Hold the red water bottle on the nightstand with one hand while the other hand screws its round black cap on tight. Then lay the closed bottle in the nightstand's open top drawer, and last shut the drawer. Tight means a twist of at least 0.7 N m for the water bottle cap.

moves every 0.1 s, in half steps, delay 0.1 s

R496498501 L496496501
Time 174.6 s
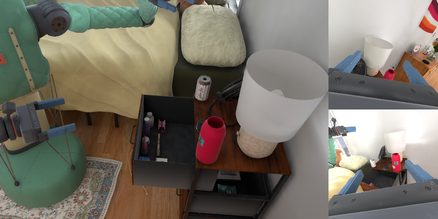C545 R441653393588507547548495412110e295724343 L526618501579507439439493421110e482696629

R502502501 L500504498501496504500
R513508503 L507514494502488510500
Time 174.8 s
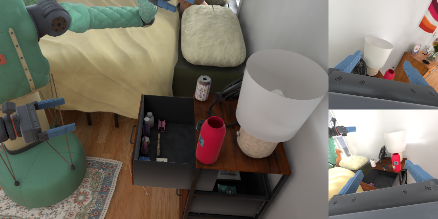C545 R441653393588507547548495412110e295724343 L526618501579507439439493421110e482696629

R529516507 L513532486502476518500
R542526512500502502500 L520548481504464526496
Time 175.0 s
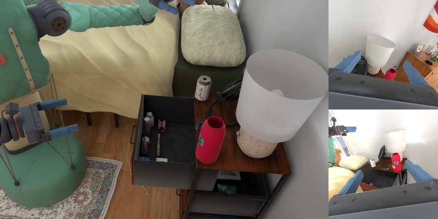C545 R445655394588507547548495412110e298726344 L528622500583514446447490416110e484688630

R549530513 L519554479505460530500
R549530513499502502500 L516550482505462530500
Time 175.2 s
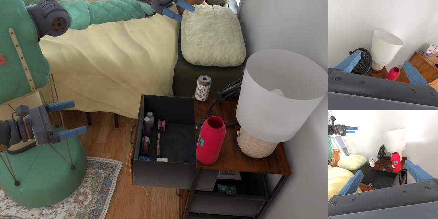C545 R450659395588508547547496412110e302727345 L531628497588524460462486409106e487674630

R549530513499502502500 L515546484505464528500
R549530515500502502500 L515546484505462528500
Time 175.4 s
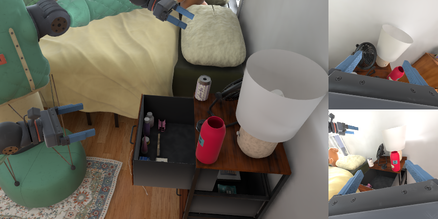C545 R454662396588509546547496412110e304728345 L533633496590532469472485405106e488665630

R551532514500504502500 L515548484505462528500
R551532514 L514550482505464528496
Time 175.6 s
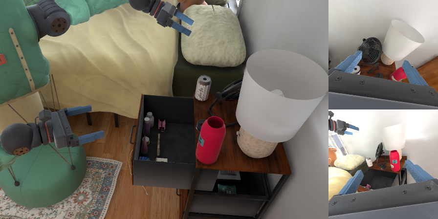C545 R460665398588509546546497411110e309729347 L535638494590541482488484402106e489647628

R557536513499502502500 L514556480506460532500
R564540517499502504500 L511562479505454536500
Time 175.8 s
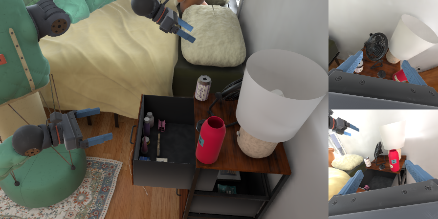C545 R466669399589510545545497411110e314731348 L537644492586550495503486401102e490630622

R570542515 L512566474503450538500
R574546516500504502500 L513568470500450539497
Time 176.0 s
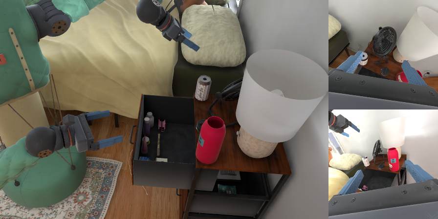C545 R476675401589512544545497411110e322734352 L539654489575564516528490405102e492609606

R570546517499504504500 L515568467490450535507
R569544522499504504500 L517568469481448532500
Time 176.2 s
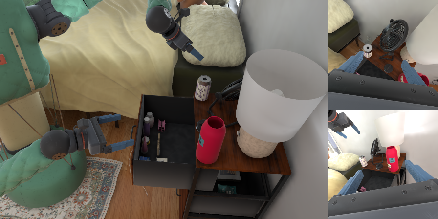C545 R484681403589513543544498410110e328735355 L541661485562574527547493412099e495603596

R569542522 L517570469472448530500e534512432
R571544519500504502500 L514568466467450525500e532528449
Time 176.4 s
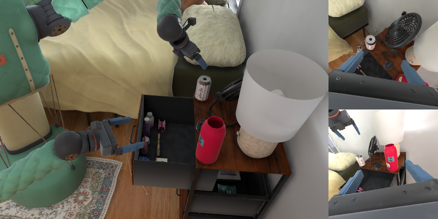C545 R491685405590514542543498410110e332736356 L543667483551581530561492421099e496602592

R572542517499504502500 L514566466467452523500e530530455
R572542517499504502500 L515564461467450523503e529532460
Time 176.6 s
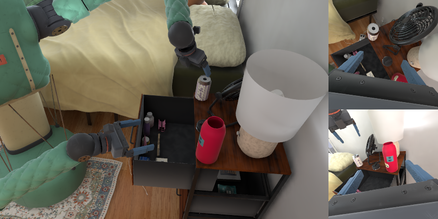C545 R501691407590515541542498409110e340738362 L545677478534590527578489439099e501607585

R572542515499502504500 L515562459467450523500e528534462
R574546514499502504500 L514564457467450523494e525540469
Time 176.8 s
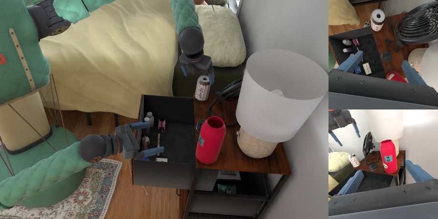C545 R507695408590516540541499409110e343738363 L546683474524594523587489452102e502608584

R576544516500504502500 L516570459466452521500
R575544518500504502500 L522574464470454520500
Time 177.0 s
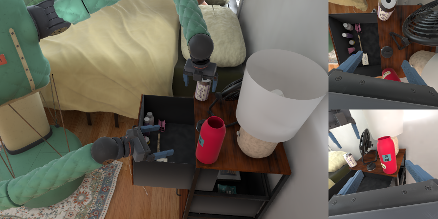C545 R516700410590517540541499409110e350738367 L548691470512598515595492471102e505612581

R573544521499504502500 L525584469475464515504
R571542519 L530596478482476509500
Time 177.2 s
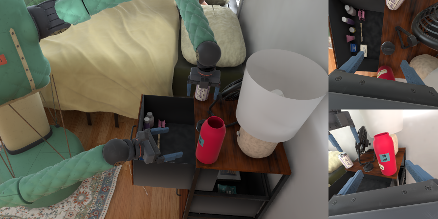C545 R526707413590518539539499408110e359738373 L552702465502600504600498490096e508618579

R561536520500502502500 L528596489491488504500e517518454
R550528518 L523588494496498501500e513500445
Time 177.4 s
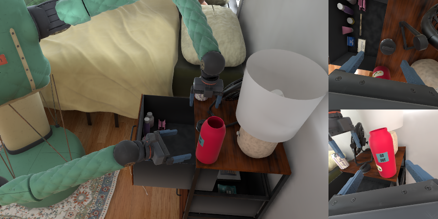C545 R532711414590519538539499408110e362738375 L555711464500600501600500496096e508620578

R536518514 L516564496e509492446
R523510511 L511540501e508500459
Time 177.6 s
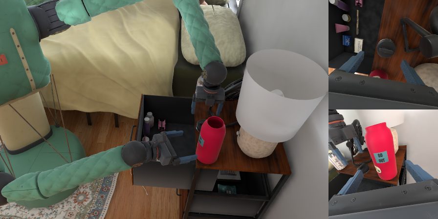C545 R539715417590519538539500408110e368738379 L558722463499600501600501496096e510619571

R511502510 L504516501e507504469
L500504502
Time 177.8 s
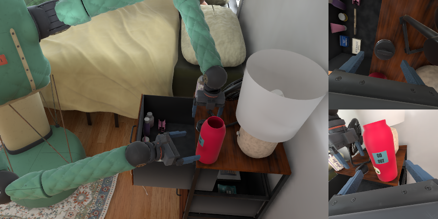C545 R540715418590519538539500408110e369738381 L559724463500600500600500495096e510619570

R498498500
hold
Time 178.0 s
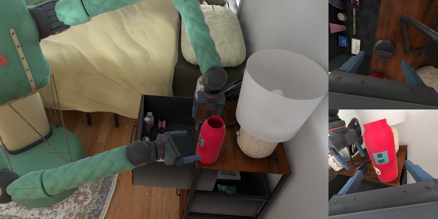C545 R540715418591519538539500408110e369738381 L559724463500600500600500495096e510619570

hold
hold
R496494501
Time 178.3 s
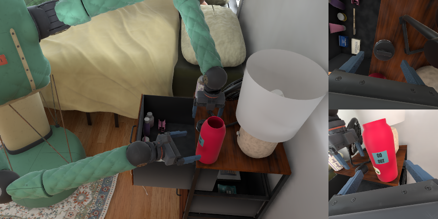C545 R540716418591519538539500408110e369738381 L559724463500600500600500495096e510619570

R494492501 L494492501
hold
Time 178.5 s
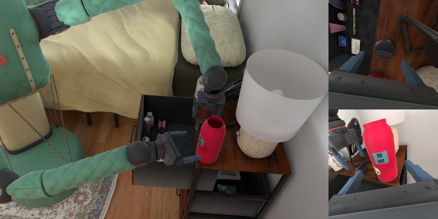C545 R540715418591519538539500408110e369738381 L559724463500600500600500495096e510619570

hold
R496496501
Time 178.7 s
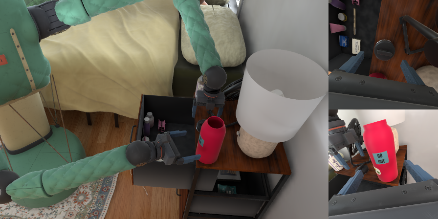C545 R540715418591519538539500408110e369738380 L558724463500600500600500495096e510619570

hold
R500496502 L498498500
R514498507 L498508500
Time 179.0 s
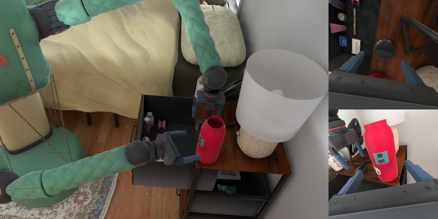C545 R540715418591519538539500408110e369738380 L558724463500600500600500495096e510619570

R530500513 L500522500
R553506522 L504538499
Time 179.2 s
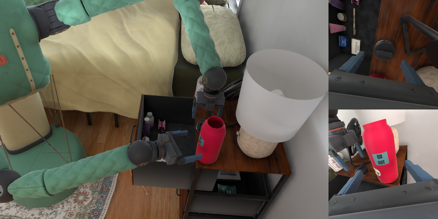C545 R543715419591519538539500408110e371737381 L558726463500600500600500495096e510619570

R569510530 L504548499e512514458
R569510530 L500546502e509500452
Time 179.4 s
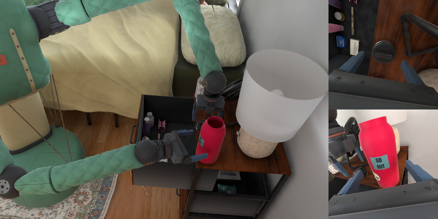C545 R552717422590519538539500408110e379734387 L559733463500600500600500495096e511621567

R558508525 L499534502e508502457
R544504518 L496526501
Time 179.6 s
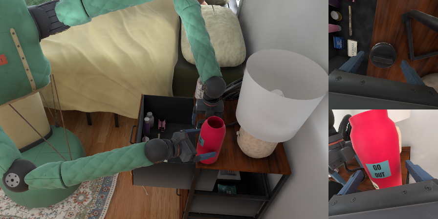C545 R557719424590519538539500408110e382732389 L560736463500600500600500495096e511620565

R533502515 L496520499
R517500510 L496510501
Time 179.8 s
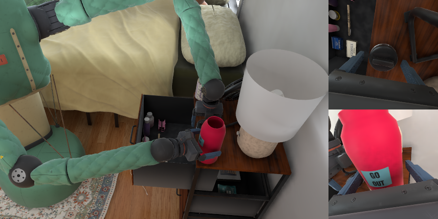C545 R563719426590519538539500408110e388729394 L559740463500600500600500495096e511620562

R503498503
hold
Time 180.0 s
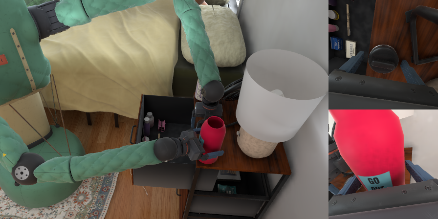C545 R564720427590519538539500408110e389729395 L559741463500600500600500495096e512620562

R496494501500500498460 L498496500500500500460
R496494501500500498460 L498496500500500500460
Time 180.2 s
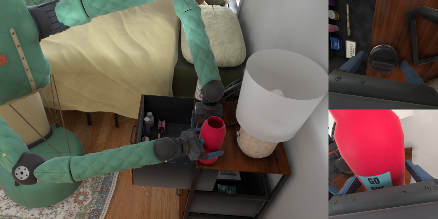C545 R564720427591519538539500408110e389729395 L559740463500600500600500495096e512620562

R496496501500500500460 L498496500500500500460
R496496501500500500460 L498496500500500500460
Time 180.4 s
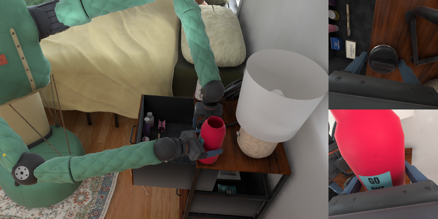C545 R564720427591519538539499408092e389729395 L559741463500600500600500495072e512621562

R496496501500500500490 L496496501500500500490
R496496501500500500490 L496496501500500500490
R496496501500502500490 L498496500500500500490
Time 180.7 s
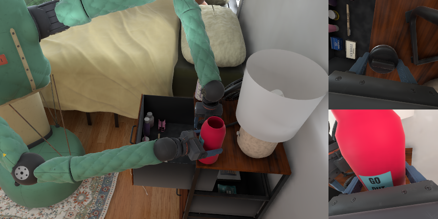C545 R564720427591519538539499408092e389729395 L559741463500600500600500495070e512621563

hold
R496496501500500500500
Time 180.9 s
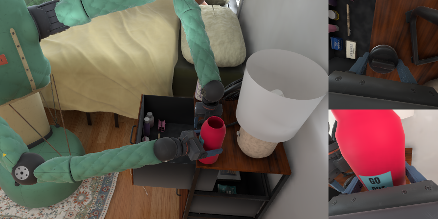C545 R564720427591519537538499408092e389729395 L560741463500600500600500495070e512621562

hold
hold
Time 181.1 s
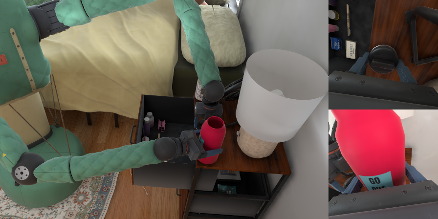C545 R564720427591519537538499408092e389729395 L560741463500600500600500495070e512621562

hold
hold
L498478500
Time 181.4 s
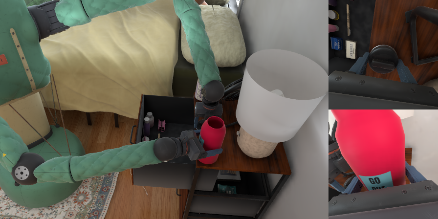C545 R564720427591519538538499408092e389729395 L560741463500600500600500495070e512621562

L498456500
L496430501
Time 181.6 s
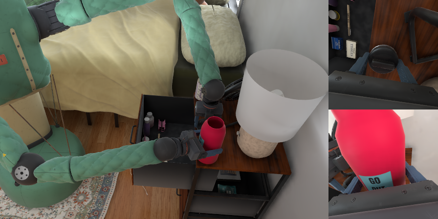C545 R564720427591519538538499408092e389729395 L560738463500600500600500495070e511620563

L496410501
L498392500500498500500
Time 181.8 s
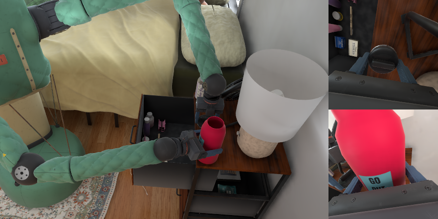C545 R564720427591519538538499408092e389729395 L559730463500600500600500495070e510618565

L498390500502494500500
L497406503502474500500
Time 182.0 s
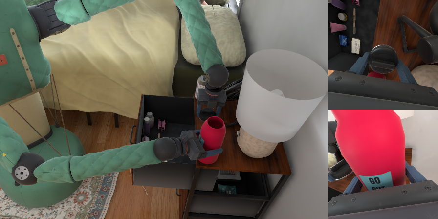C545 R564720427591519538538499408092e389729395 L560719463500600500600500496070e508614568

L497430503500454500500
L497452503500442500500
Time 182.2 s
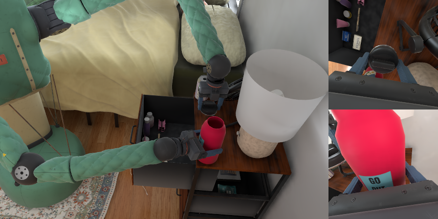C545 R564720427591519538538499408092e389729395 L559708463500600500599500514070e506608570

L499460502500438500500
L498464500500438500500
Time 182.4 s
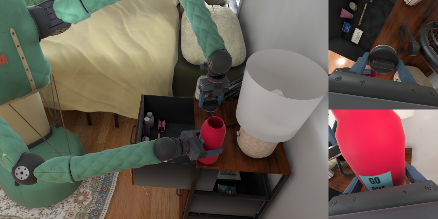C545 R564720427591519538538499408092e389729395 L559705464500600500595500532070e505607571

L498464499500436500500
L496464499502436500500
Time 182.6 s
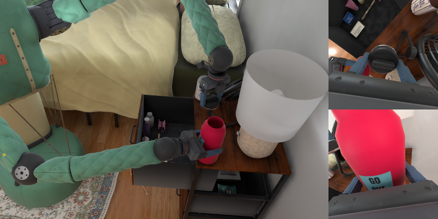C545 R564720427591519538538499408092e389729395 L560701463500600500581500558070e503602570

L496462499502438500500
L496462499500436500500
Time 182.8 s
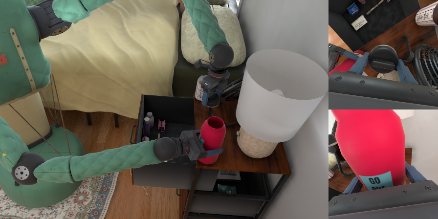C545 R564720427591519538538499408092e389729395 L559698463500600501570500572070e502600569

R497494503 L498464500500436500500
R495488514 L498466500500438500500
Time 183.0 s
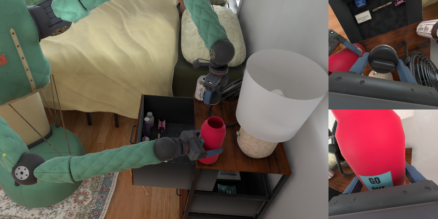C545 R564720427591519538538499408092e389729395 L559695463500600500550500587070e501597568

R495482530 L498464499500438500500
R493478553 L498464500500436500500
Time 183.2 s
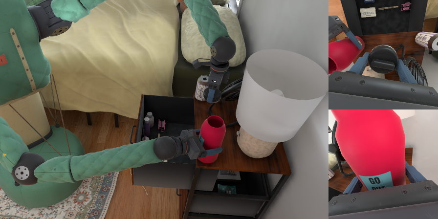C545 R564719429591519538538499408092e389729395 L560692463500600500529500596070e499594567

R489478573 L498462500500436500500e489472466
R488484585 L496462501500438500500
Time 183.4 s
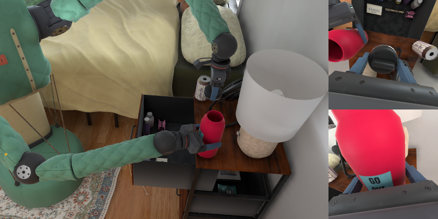C545 R563717437591519537538499408092e390730397 L560687463499600500499500600070e496588565

R491492589 L496464501501438498500e499492480
R492494593 L498468507502436500500e506508492
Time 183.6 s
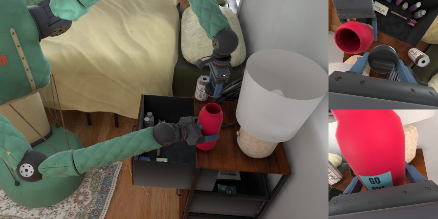C545 R562717447591519537538499408092e391733402 L560683463500600500475500597070e494585565

R492494593 L497472513500436500500e500500494
R490494593 L494476526500436500500e491488498
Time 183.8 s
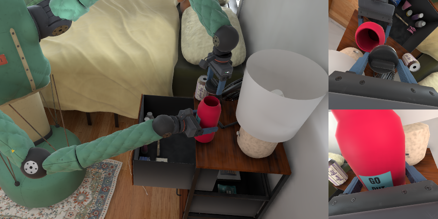C545 R562717454591519537538499408092e391734405 L560682464499600500458499591070e494585566

R488494585 L489478538500438500500e496498516
R491500570 L488484544500442500500e504516532
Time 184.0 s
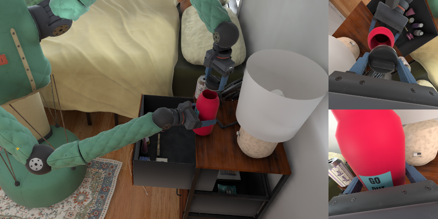C545 R561716466591519537538499408092e393739414 L559679468499600500433500574070e492582569

R494508549 L492490543500448500500e504514526
R495510530 L494494533500462500500
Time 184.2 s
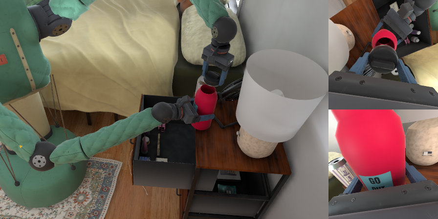C545 R560718472591519537538499408092e393741418 L559678473499600500419500559070e491583574

R496510516 L494494518502476500500
R496506507 L494494510502488500500
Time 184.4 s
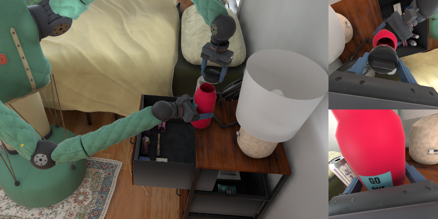C545 R560719474591519537538499408092e393741419 L558678475499600499415500552070e490582575

hold
hold
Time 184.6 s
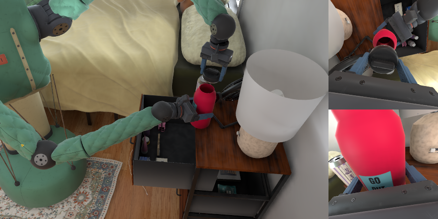C545 R560720474591519538538499408092e393742419 L558678476499600500413499549070e489582575

L498496500
L498498499
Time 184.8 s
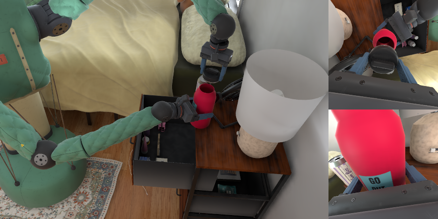C545 R560720474591519538538499408092e393742419 L558678476499600500413499550070e489582576

R498498500 L492506494
L487518489500498500500
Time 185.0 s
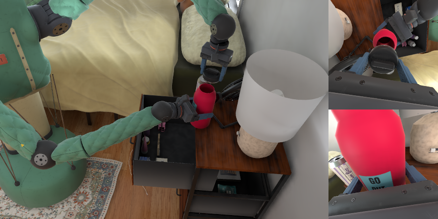C545 R560720474591519538538499408092e393742420 L558679476499600500413499550070e490582576

L483526484
R498500500 L483528484
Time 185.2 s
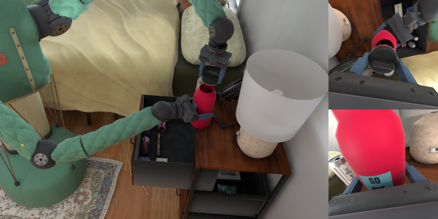C545 R560720474591519538538499408092e393742420 L557681474499600500413499549070e490582574

L487526489
L493520496
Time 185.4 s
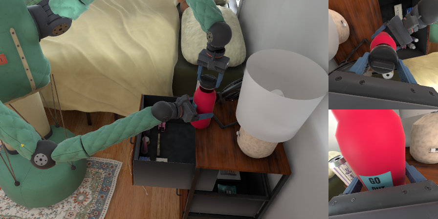C545 R560720474591519538538499408092e393742420 L555685472499600500413499549070e491582573

L496516499
L496510501
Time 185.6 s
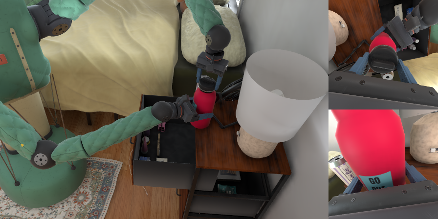C545 R560720474591519538538499408092e393742420 L555688472499600500413499549070e492584572

L496504501
hold
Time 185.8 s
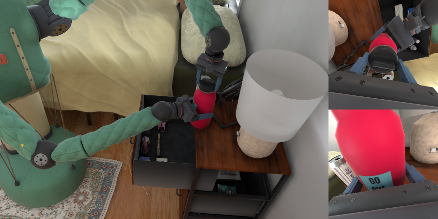C545 R560720474591519538538500408092e393742420 L555688472500600500413500549070e492584572

hold
hold
L496500501500518500500
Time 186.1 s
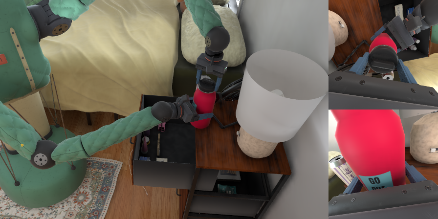C545 R560720474591518538538500408092e393742420 L555688472500600500413500549070e492584572

L496500501500548500500
L498500500500568500500
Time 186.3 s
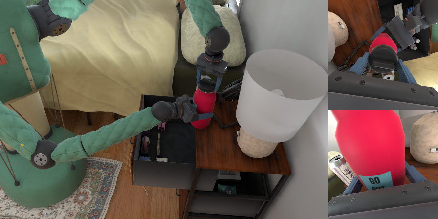C545 R560720474591518538538500408092e393742420 L555688472500600500415500553070e492584572

L498500500500576500500
L498498500500576500500
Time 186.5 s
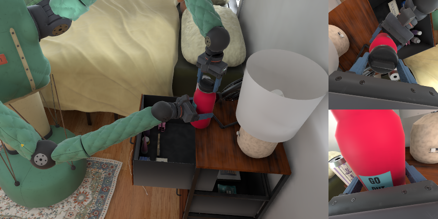C545 R560720474591519538538500408092e393742420 L555688472500600500431500572070e494588574

L496498499500576500500
L496498499498576500500
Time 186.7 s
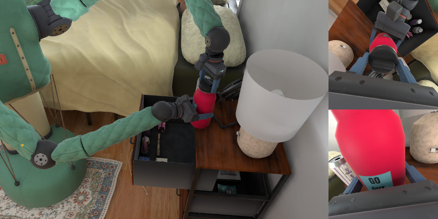C545 R560720474591519538538500408092e393742420 L555689472500600500460499592070e496593577

L496498499498576500500
L496498499500576500500
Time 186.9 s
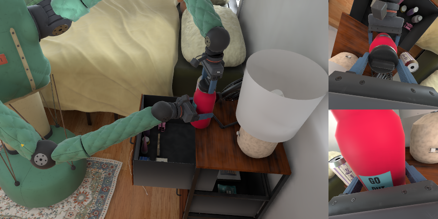C545 R560720474591519537538500408092e393742420 L555689472500600500488500599070e497596579

L495500497500576500500
L495498497498576500500
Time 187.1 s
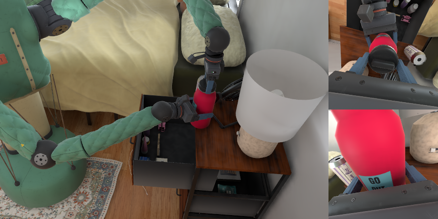C545 R560720474591519537538500408092e393742420 L555689472500600501509499600070e498597580

L496498499499576502500
L496500499499574502500
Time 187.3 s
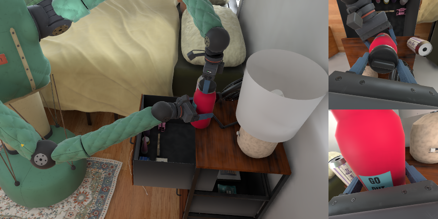C545 R560720474591518537538500408092e393742420 L555689472500600501542499591070e500601582

L495498497498578500500
L493498498498576500500
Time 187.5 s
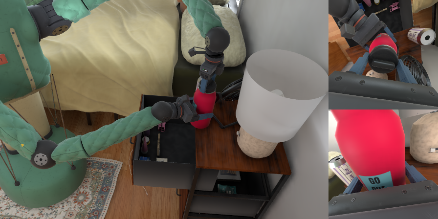C545 R560720474591519537538500408092e393742420 L555689472500600501561499579070e500602582

L493500498498576500500
L493500498499576502500
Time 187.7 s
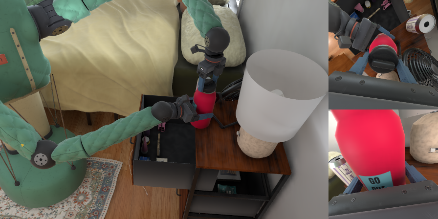C545 R560720474591518537538500408092e393742420 L555689472500600501585499553070e501605583

L493498498499576502500
L494498500499578502500
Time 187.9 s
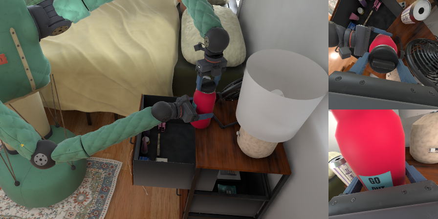C545 R560720474591518537538500408092e393742420 L555689472501600501596499528070e502607584

L494500500499576502500
L494500500499576502500
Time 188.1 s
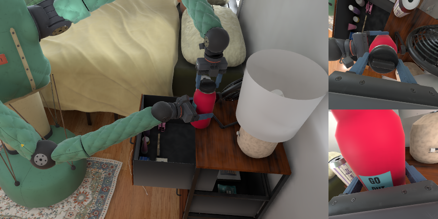C545 R560720474591518537538500408092e393742420 L555689472501600501600499500070e502609585

L491498498499576502500
L492498500500574502500
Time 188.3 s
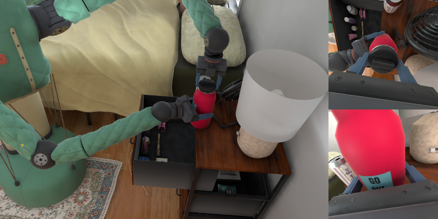C545 R560720474591518537538500408092e393742420 L555689472501600501598499478070e502610585

L492500500500576502500
L494500500500576502500
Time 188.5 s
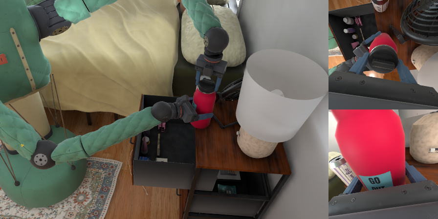C545 R560720474591518537538500408092e393742420 L555689472501600500588499453070e503611586

L494500500500576502500
L494500501500576502500
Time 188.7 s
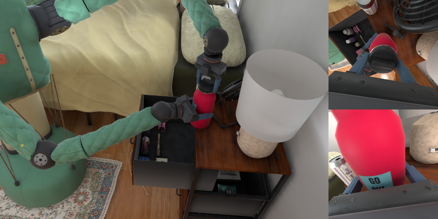C545 R560720474591518537538500408092e393742420 L555689472501600500571499430070e503613586

L494498501500576502500
L494500501500576502500
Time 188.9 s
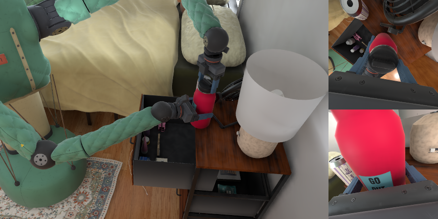C545 R560720474591518537538500408092e393742420 L555689472501600500549499413070e503614587

L494500501500576502500
L494500501500574502500
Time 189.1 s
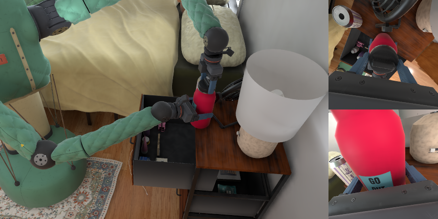C545 R560720474591518537538499408092e393742420 L555689472501600500515499401070e504616588

L494498501500572502500
L494500501500566502500
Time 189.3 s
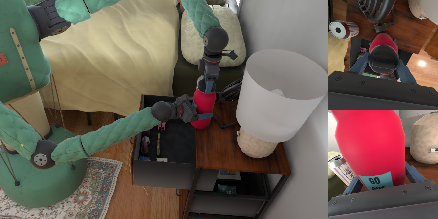C545 R560720474591518537538499408092e393742420 L555689472501600500494500400070e504616588

L494500501500558502500
L495500503500552502500
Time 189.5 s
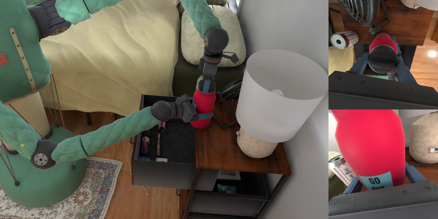C545 R560720474592518536537499407092e392743421 L555689472501600499467500405070e504617588

L495500503502544501500
L495500503502534501500
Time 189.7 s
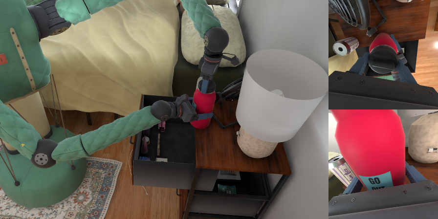C545 R560720474592518534535499406092e392744422 L555689472500600499454499411070e504618588

L495500503502524501500
L495500503502520501500
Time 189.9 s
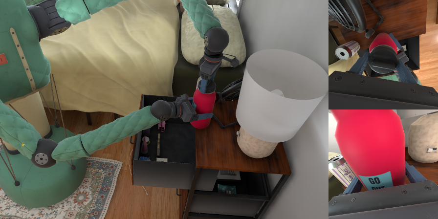C545 R560720474592518534535499406092e392744423 L555689472500600499447499415070e504618588

R496494501500500500500 L496496501500498500500
hold
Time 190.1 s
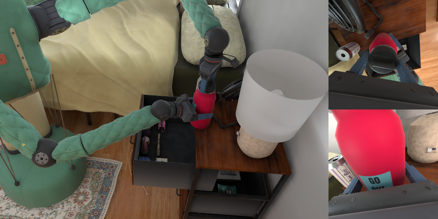C545 R560720473593518533534499406092e392745423 L555689472500600499446499416070e504618588

R498494499
hold
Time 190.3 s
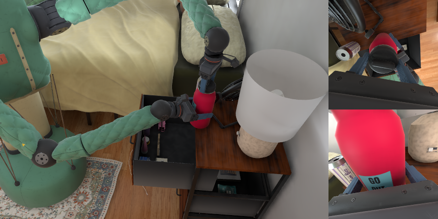C545 R560720474592519534535499406092e392744422 L555689472500600499447499415070e504618588

L496496501
L497496503500500500518
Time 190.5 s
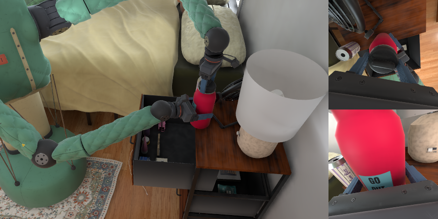C545 R560720473592518534535499406092e392744422 L555689472500600499447499415070e504618588

hold
hold
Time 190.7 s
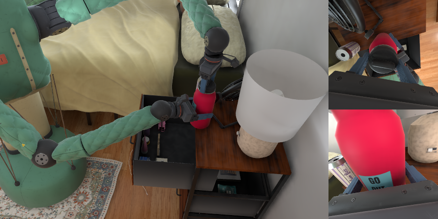C545 R560720474592518534535499406092e392744423 L555689472500600499447499415070e504618588

hold
L498492499
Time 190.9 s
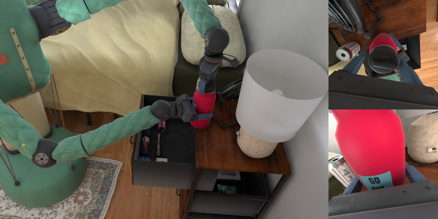C545 R560720474592519534534499406092e392744423 L555689472500600499447499415088e504618588

L496480501
L495462503
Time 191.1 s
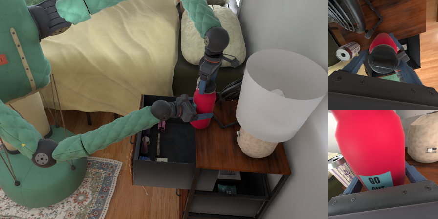C545 R560720474592519534534499406092e392744423 L555689472500600499447499415088e504617588

L492438510499498496500
R494494501 L490422519498494492500
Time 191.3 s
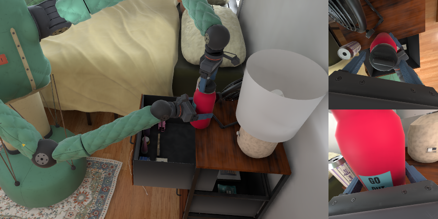C545 R560720474592519534534499406092e392744423 L555686472500600499447499415088e504617589

R482488502 L479436549494488483500
R466480502498498500500 L470460578491482473500e475554597
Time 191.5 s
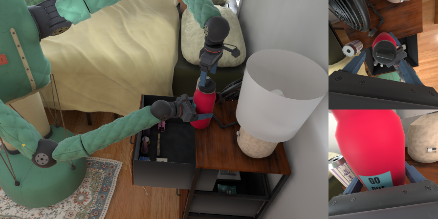C545 R560720474592519534534499406092e392745423 L554678474503600499449500414088e502615592

R445474503491494504500 L465482598490480469500e471592615
R432478499482490509500 L467494599490478468500
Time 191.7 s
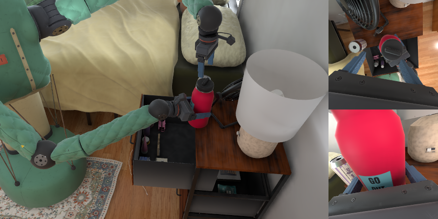C545 R557718474592519534535498406092e390746422 L551673482513599496454502411088e499621603

R434494492469486516500 L470498592490478468500
R444510489460480522500 L470498588490480469505
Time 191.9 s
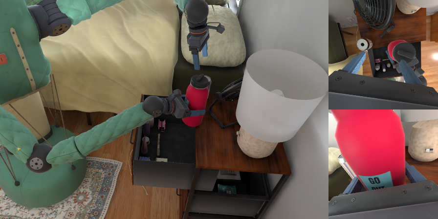C545 R549716474590524535538493408092e387746416 L548673494526596493462503407088e495634616

R448516488454476524500 L469500588491480471500
R450516488454476524500 L467504589491480471500e456646554
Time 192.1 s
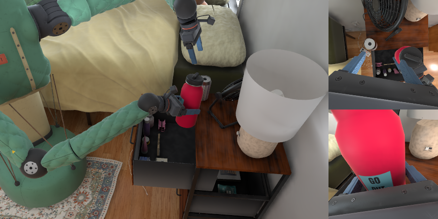C545 R542718472584540537547480414092e387737402 L544672505540591491472503404088e489658629

R447514486453476526500 L464502587493480471500e449628550
R445516485451476527500 L464498587493482473497e443610543
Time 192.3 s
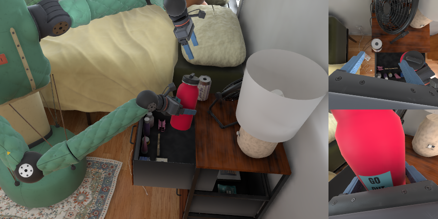C545 R537720471577553536556471423092e389728394 L541673515550586491479502402093e483673635

R448524482449476527500 L471494573494484477500e449592534
R456532480448476530500 L478496553496488483500e460566522
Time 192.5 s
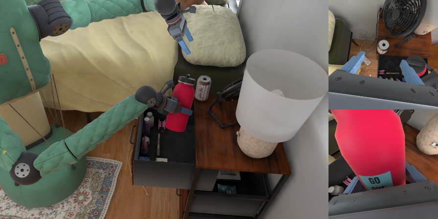C545 R533722470570563532564465431092e390724391 L538673522557582492484501401090e480679637

R468544481450476529500 L488498528498494490500
R479556483448474530500 L495498512
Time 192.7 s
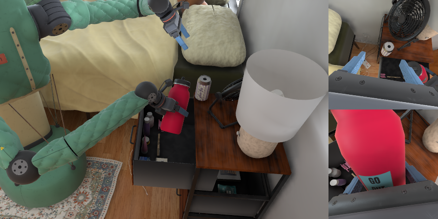C545 R527727468558579522576459449092e394711387 L535673529564577493489500401090e474689640

R489562482448474530500
R495564481447476528500
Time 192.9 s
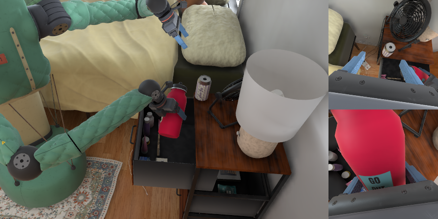C545 R526733466550586514582459461092e396707387 L535673529564576493490499401090e473690640

R499570480451478525500e548462550
R504580483454478524500 L496496501
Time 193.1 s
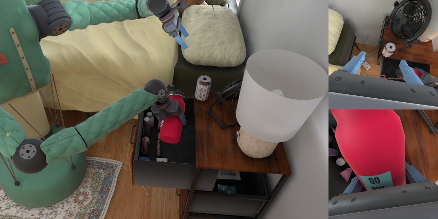C545 R526743464538593497591462481092e404698393 L535673529564576493490500401090e474689640

R512588489468484518500
R523596494482492511500
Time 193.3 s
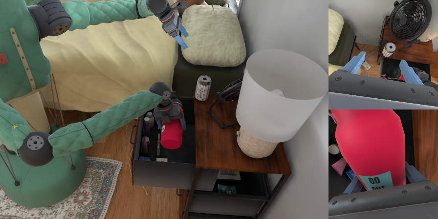C545 R527752462530594485595468494092e407697398 L535673529564576493490500401090e473689640

R528600497
R529598499500500498500
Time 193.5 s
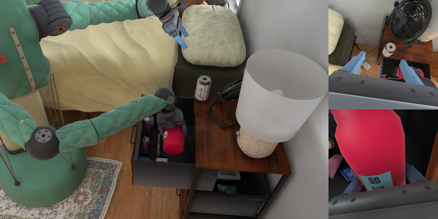C545 R530764461527594480596472497092e409700404 L535673529564576493490500401090e474689640

R527596499e512552565
R523586502e510550565
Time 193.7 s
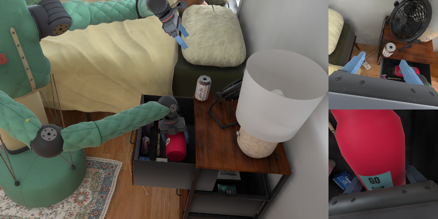C545 R532772461527594480596472497092e410703406 L535673529564576493490500401090e474689640

R516566500
R510544500
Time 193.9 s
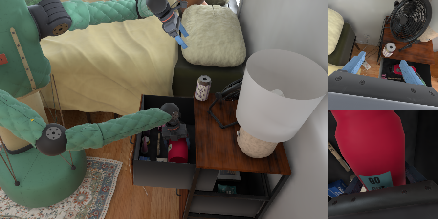C545 R535783461528594480596471497092e410708412 L535673529564576493490500401090e474689640

R506528499
R504520501
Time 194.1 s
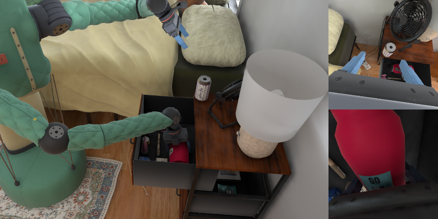C545 R537788461528594480596471497092e411710415 L535673529564576493490500401090e474689640

R502510500
R500504500500500500500
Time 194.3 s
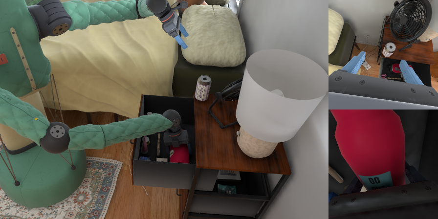C545 R538791461528594480596471497092e411711417 L535673529564576493490500401090e474689640

hold
hold
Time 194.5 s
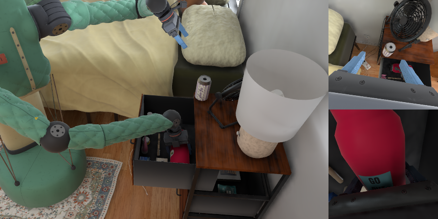C545 R538791461528594480596471497092e411711418 L535673529564576493490500401090e474689640

hold
hold
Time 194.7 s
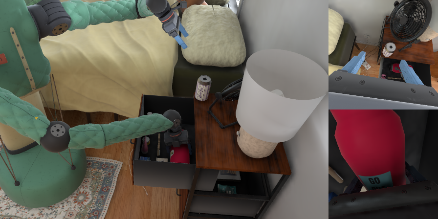C545 R538791461528594480596471497092e411711418 L535673529564576493490500401090e474689640

R498494500
hold
hold
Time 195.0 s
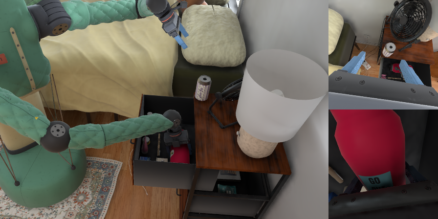C545 R538791461528594480596471497092e411711418 L535673529564577493490500401090e474689640

hold
R496492501
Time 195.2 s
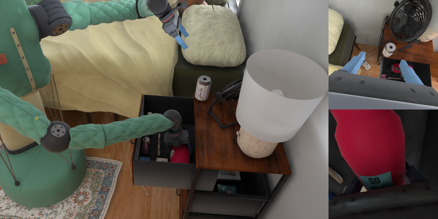C545 R538791461528594480596471497092e411711418 L535673529564577493490500401090e474689640

hold
hold
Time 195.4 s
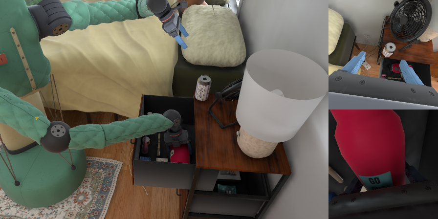C545 R538791461528594480596471497092e411711417 L535673529564576493490500401090e474689640

hold
R498494500500500500514
R498496499
hold
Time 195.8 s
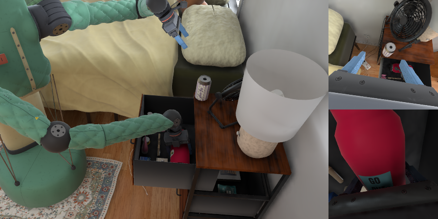C545 R538791461528594480596471497092e411711418 L535673529564576493490500401090e474689640

hold
hold
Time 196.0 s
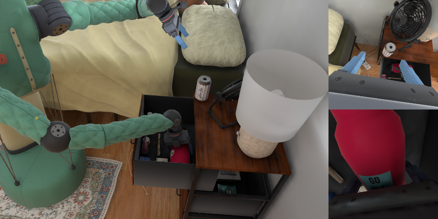C545 R538791461528594480596471497106e411711417 L535673529564576493490500401090e474689640

R494490501
R488478501
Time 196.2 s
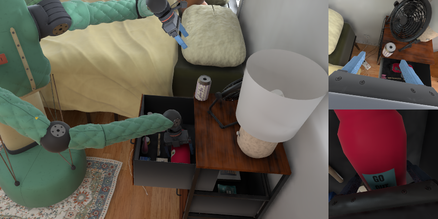C545 R538791461528594480596471497106e411711417 L535673529564576493490500401090e474689640

R480454501
R473426501
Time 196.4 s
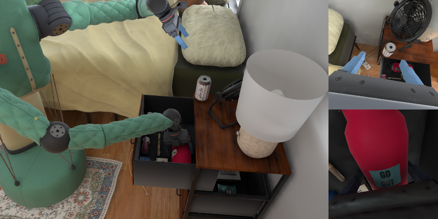C545 R537789461528594480596471497106e411710416 L535673529564576493490500401090e474689640

R469406501
R465398499
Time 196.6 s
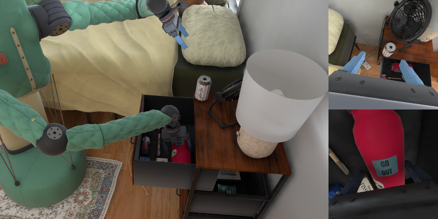C545 R534782461528594480596471497106e410707411 L535673529564576493490500401090e474689640

R465392501e495466464
R467394500500500500494
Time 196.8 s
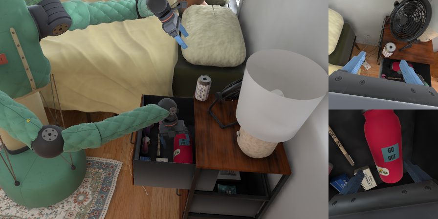C545 R530768461528594480596471497106e408700402 L535673529564576493490500401090e474690640

R463396499504504499500
R454398499508508500474
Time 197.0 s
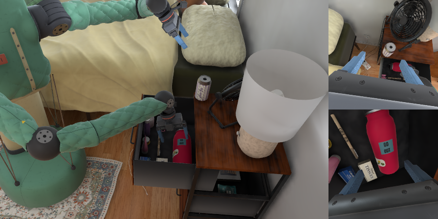C545 R527760461529594480595470497106e408698400 L535673529564576493490500401090e474690640

R437414489516518498500
R422438476525532494476e449528438
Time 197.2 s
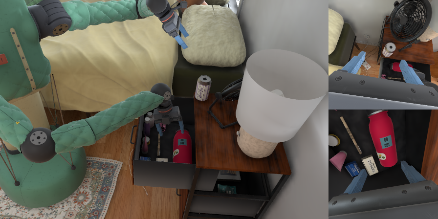C545 R523749461528594482595470494080e406694394 L535673529564576493490500401090e474690640

R410458463533542492500
R405472460539546492473
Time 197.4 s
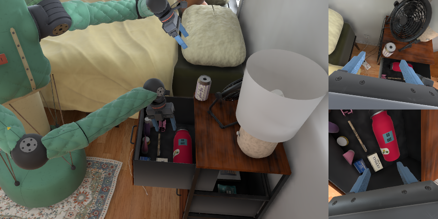C545 R515742458529595487593469480059e400696386 L535673529564576493490499401090e474690640

R403476458541548492500
R403474460541550492476
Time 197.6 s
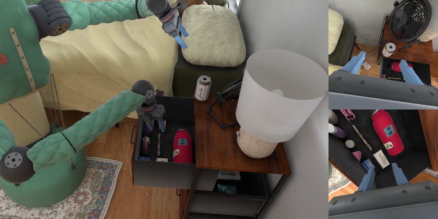C545 R505739454531595496587470461035e390702377 L535673529564576493490500401090e473690640

R406476462539550490500e400580453
R407486459540550488496
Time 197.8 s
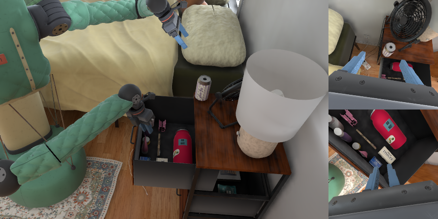C545 R495736450534594504577475442011e380710370 L535673529564576493490500401090e473690640

R424512468537548484500
R441548478534548479495
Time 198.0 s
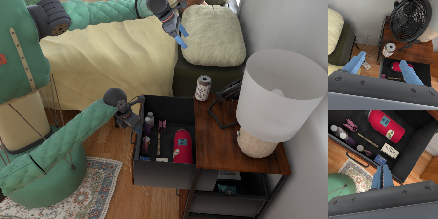C545 R485734445540591511563481425004e367719365 L535673529564576493490499401090e473690641

R454576489531548474500
R459592494528548470500
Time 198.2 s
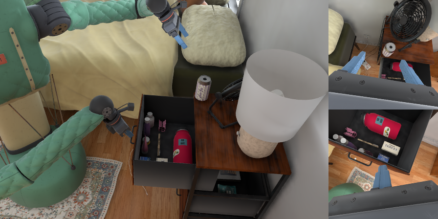C545 R478739443549586514548487413000e355729363 L535673529564576493490500401090e473690641

R479586497524540471500
R501574498519532477500
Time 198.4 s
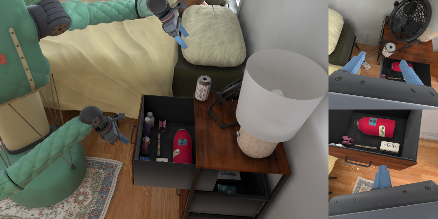C545 R474748442560579513530493405000e342743366 L535673529564576493490500401090e473690641

R521548495511520487500
R530524497
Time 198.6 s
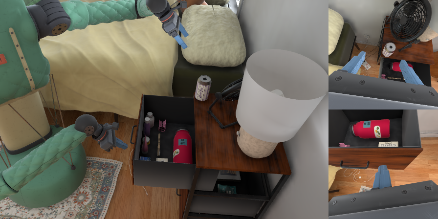C545 R474757442568572511518498402000e334753372 L535673529564576493490500401090e473690641

R524508498500502498500
hold
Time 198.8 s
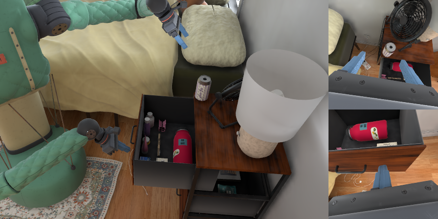C545 R478760441570571510514500401000e335755375 L535673529564577493490500401090e473690640

hold
hold
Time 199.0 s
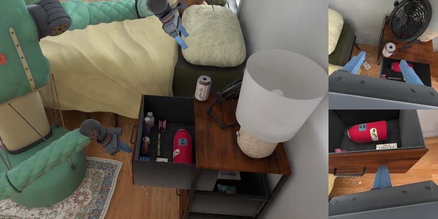C545 R479761441570571510514499401000e335755375 L535673529564577493490500401090e473690640

L496496501
hold
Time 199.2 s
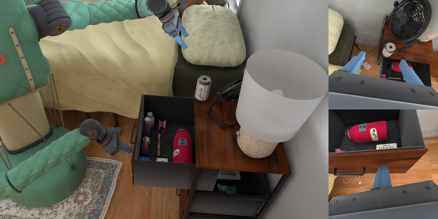C545 R479760441570571509514499401000e335755375 L535673529564576493490500401090e473690640

hold
R500498500
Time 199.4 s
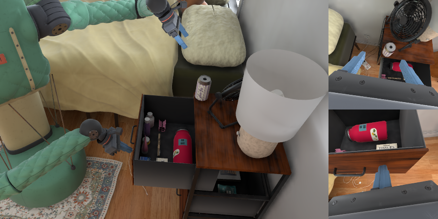C545 R479761441570571510514499401000e335755375 L535673529564576493490500401090e473690640

hold
hold
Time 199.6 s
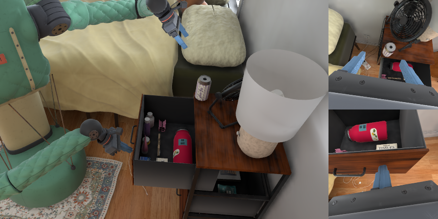C545 R479761441570571510514499401000e335755375 L535673529564576493490500401090e473690640

R500496500
R508496500500502500500
R516496498
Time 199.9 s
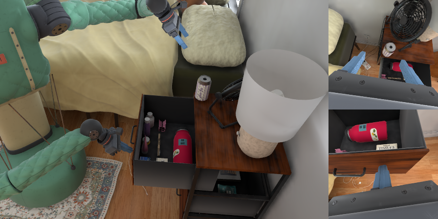C545 R479761441570571509514499401000e336755376 L535673529564576493490500401090e473690640

R524494498 L498496500
R532494498
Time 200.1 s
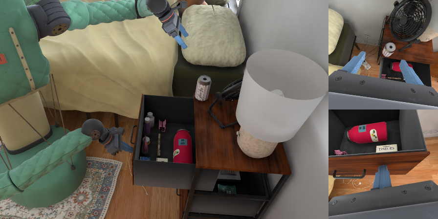C545 R482761441570571509513499401000e338755376 L535673529564576493490500401090e473690640

R543496498
R553498497
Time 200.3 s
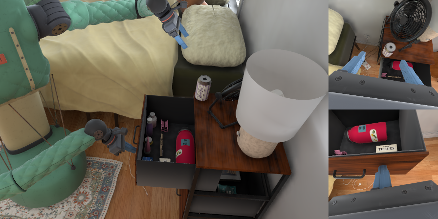C545 R486760441570571509513499401000e342754377 L535673529564576493490500401090e473690640

R565500496
R575498496
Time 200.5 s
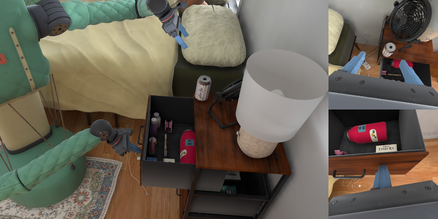C545 R492760440570571509513499401000e347753379 L535673529564576493490500401090e473690640

R583498494
R585498495
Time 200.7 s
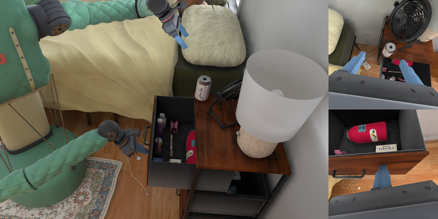C545 R499761440570571509513499401000e351752380 L535673529564576493490500401090e473690640

R583496496
R585496495
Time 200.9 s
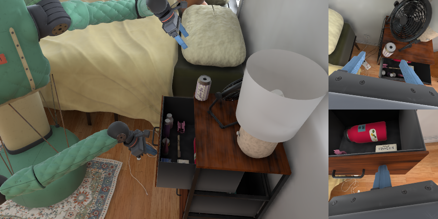C545 R508761439570571509513499401000e358749383 L535673529564577493490500401090e473690640

R583494496
R580494497
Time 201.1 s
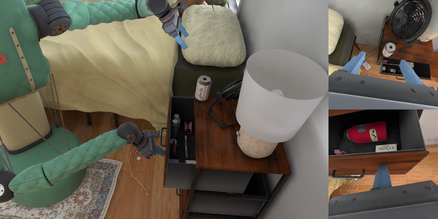C545 R520761439570571509513499401000e369745388 L535673529564576493490500401090e473690640

R573494496
R561494497
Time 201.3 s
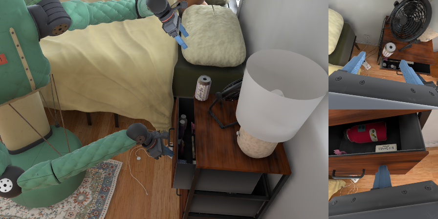C545 R529761438570571509514499401000e375741391 L535673529564576493490500401090e473690640

R547494497
R535494499
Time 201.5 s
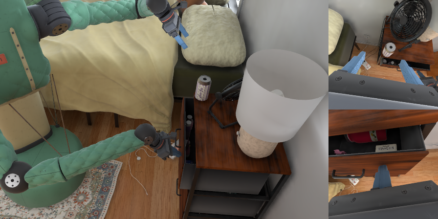C545 R535761438570571509514499401000e378740392 L535673529564576493490500401090e473690640

R529494499
R525494500
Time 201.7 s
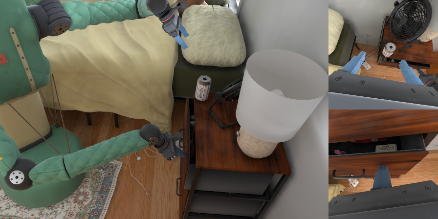C545 R539761438570571509513499401000e381738394 L535673529564576493490500401090e473690640

R520494499
R516494500
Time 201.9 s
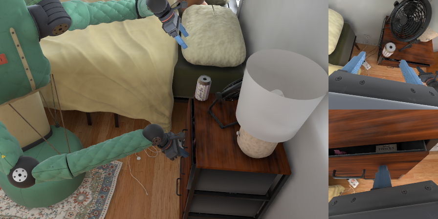C545 R542761438570571509514499401000e383737396 L535673529564576493490500401090e473690640

R510494500
hold
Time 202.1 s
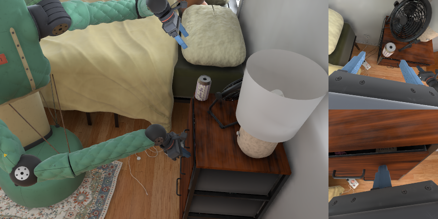C545 R544761438570571509513499401000e385736397 L535673529564576493490500401090e473690640

hold
hold
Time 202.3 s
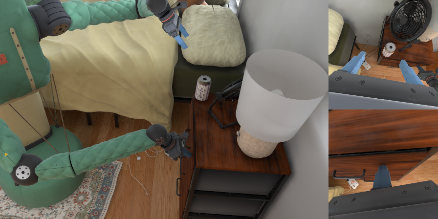C545 R545760438570571509513499401000e385736397 L535673529564576493490500401090e473690640

hold
hold
R496496499
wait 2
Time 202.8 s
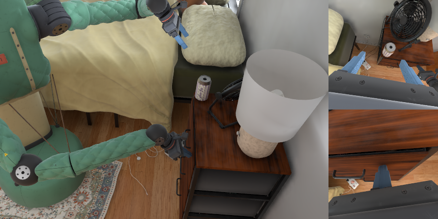C545 R544760438570571509513499401000e385736397 L535673529564576493490500401090e473690640

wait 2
R500496500
R502496500
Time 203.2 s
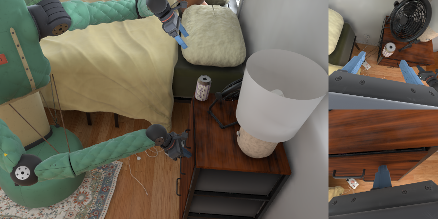C545 R544760438570571509513499401000e385736397 L535673529564576493490500401090e473690640

hold
R500496500
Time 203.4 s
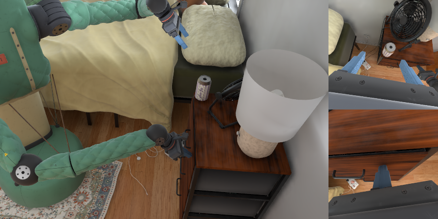C545 R545760438570571509513499401000e385735397 L535673529564576493490500401090e473690640

hold
R502496500
hold
R498496500
hold
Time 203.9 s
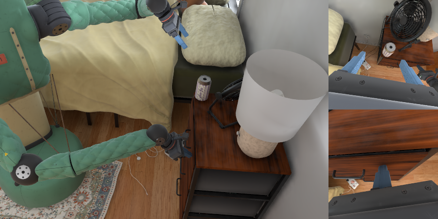C545 R545760438570571509513499401000e386735397 L535673529564576493490500401090e473690640

R498496499
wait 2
R498496500
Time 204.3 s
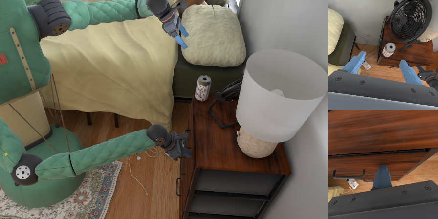C545 R545760438570571509513499401000e386735397 L535673529564576493490500401090e473690640

R498496500500500500514
R490494500500500500509
R478490501500502500528
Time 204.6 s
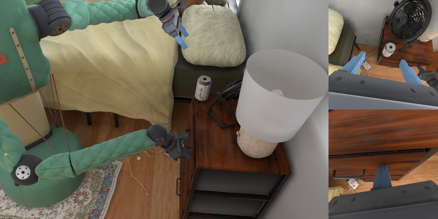C545 R545760438570571509514499401000e386735397 L535673529564576493490500401090e473690640

R463484499
R449476501501500498540
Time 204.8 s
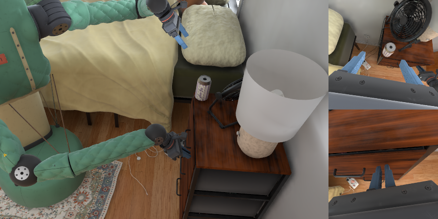C545 R543760438570571509513499401008e384736396 L535673529564576493490500401090e473690640

R435470502500498498540
R424470502500500500539
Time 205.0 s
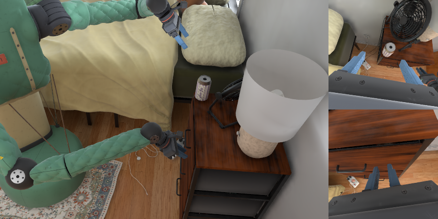C545 R537758438570570509513500401033e380738393 L535673529564576493490500401090e474690640

R427472504
R433474504500500500508
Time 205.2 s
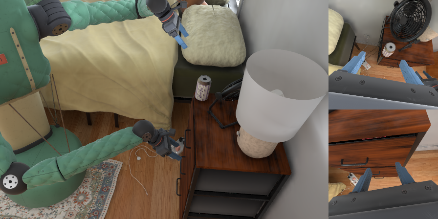C545 R527754438571570509513499401072e372741387 L535673529564576493490500401090e473690640

R450478504
R464486503
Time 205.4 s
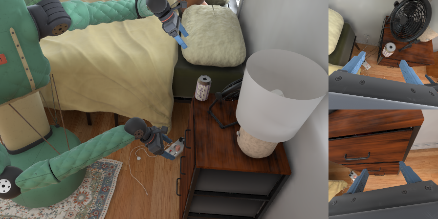C545 R522752438571570508513499401080e370742386 L535673529564576493490500401090e473690640

R478492503
hold
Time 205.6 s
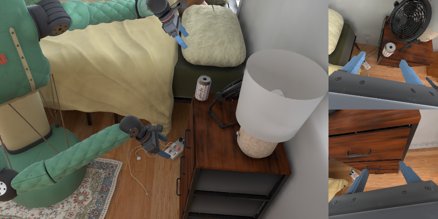C545 R518750438571570508513499401080e368742384 L535673529564576493490500401090e473690640

R496496501
hold
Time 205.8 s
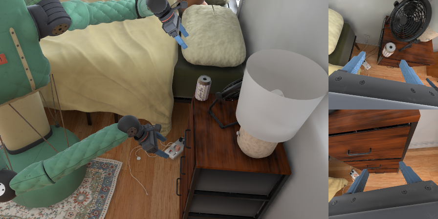C545 R517750439571570508513499401080e367743384 L535673529564576493490500401090e473690640

hold
hold
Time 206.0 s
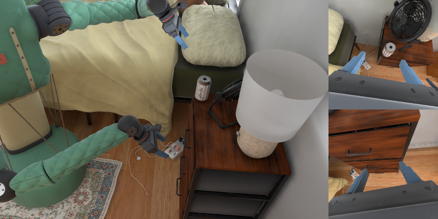C545 R517750438571570509513499401080e367743384 L535673529564576493490500401090e473690640

hold
hold
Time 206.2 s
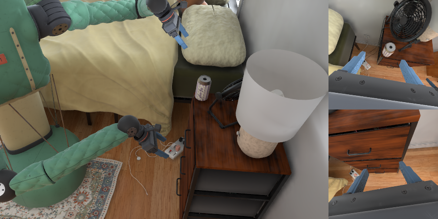C545 R517750438571570509513499401080e367743383 L535673529564576493490500401090e473690640

hold
hold
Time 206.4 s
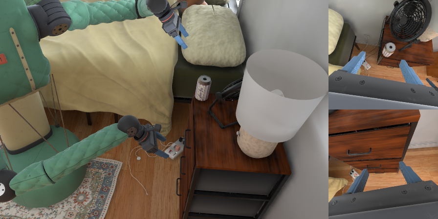C545 R517750438571570509513499401080e367743384 L535673529564576493490500401090e473690640

done
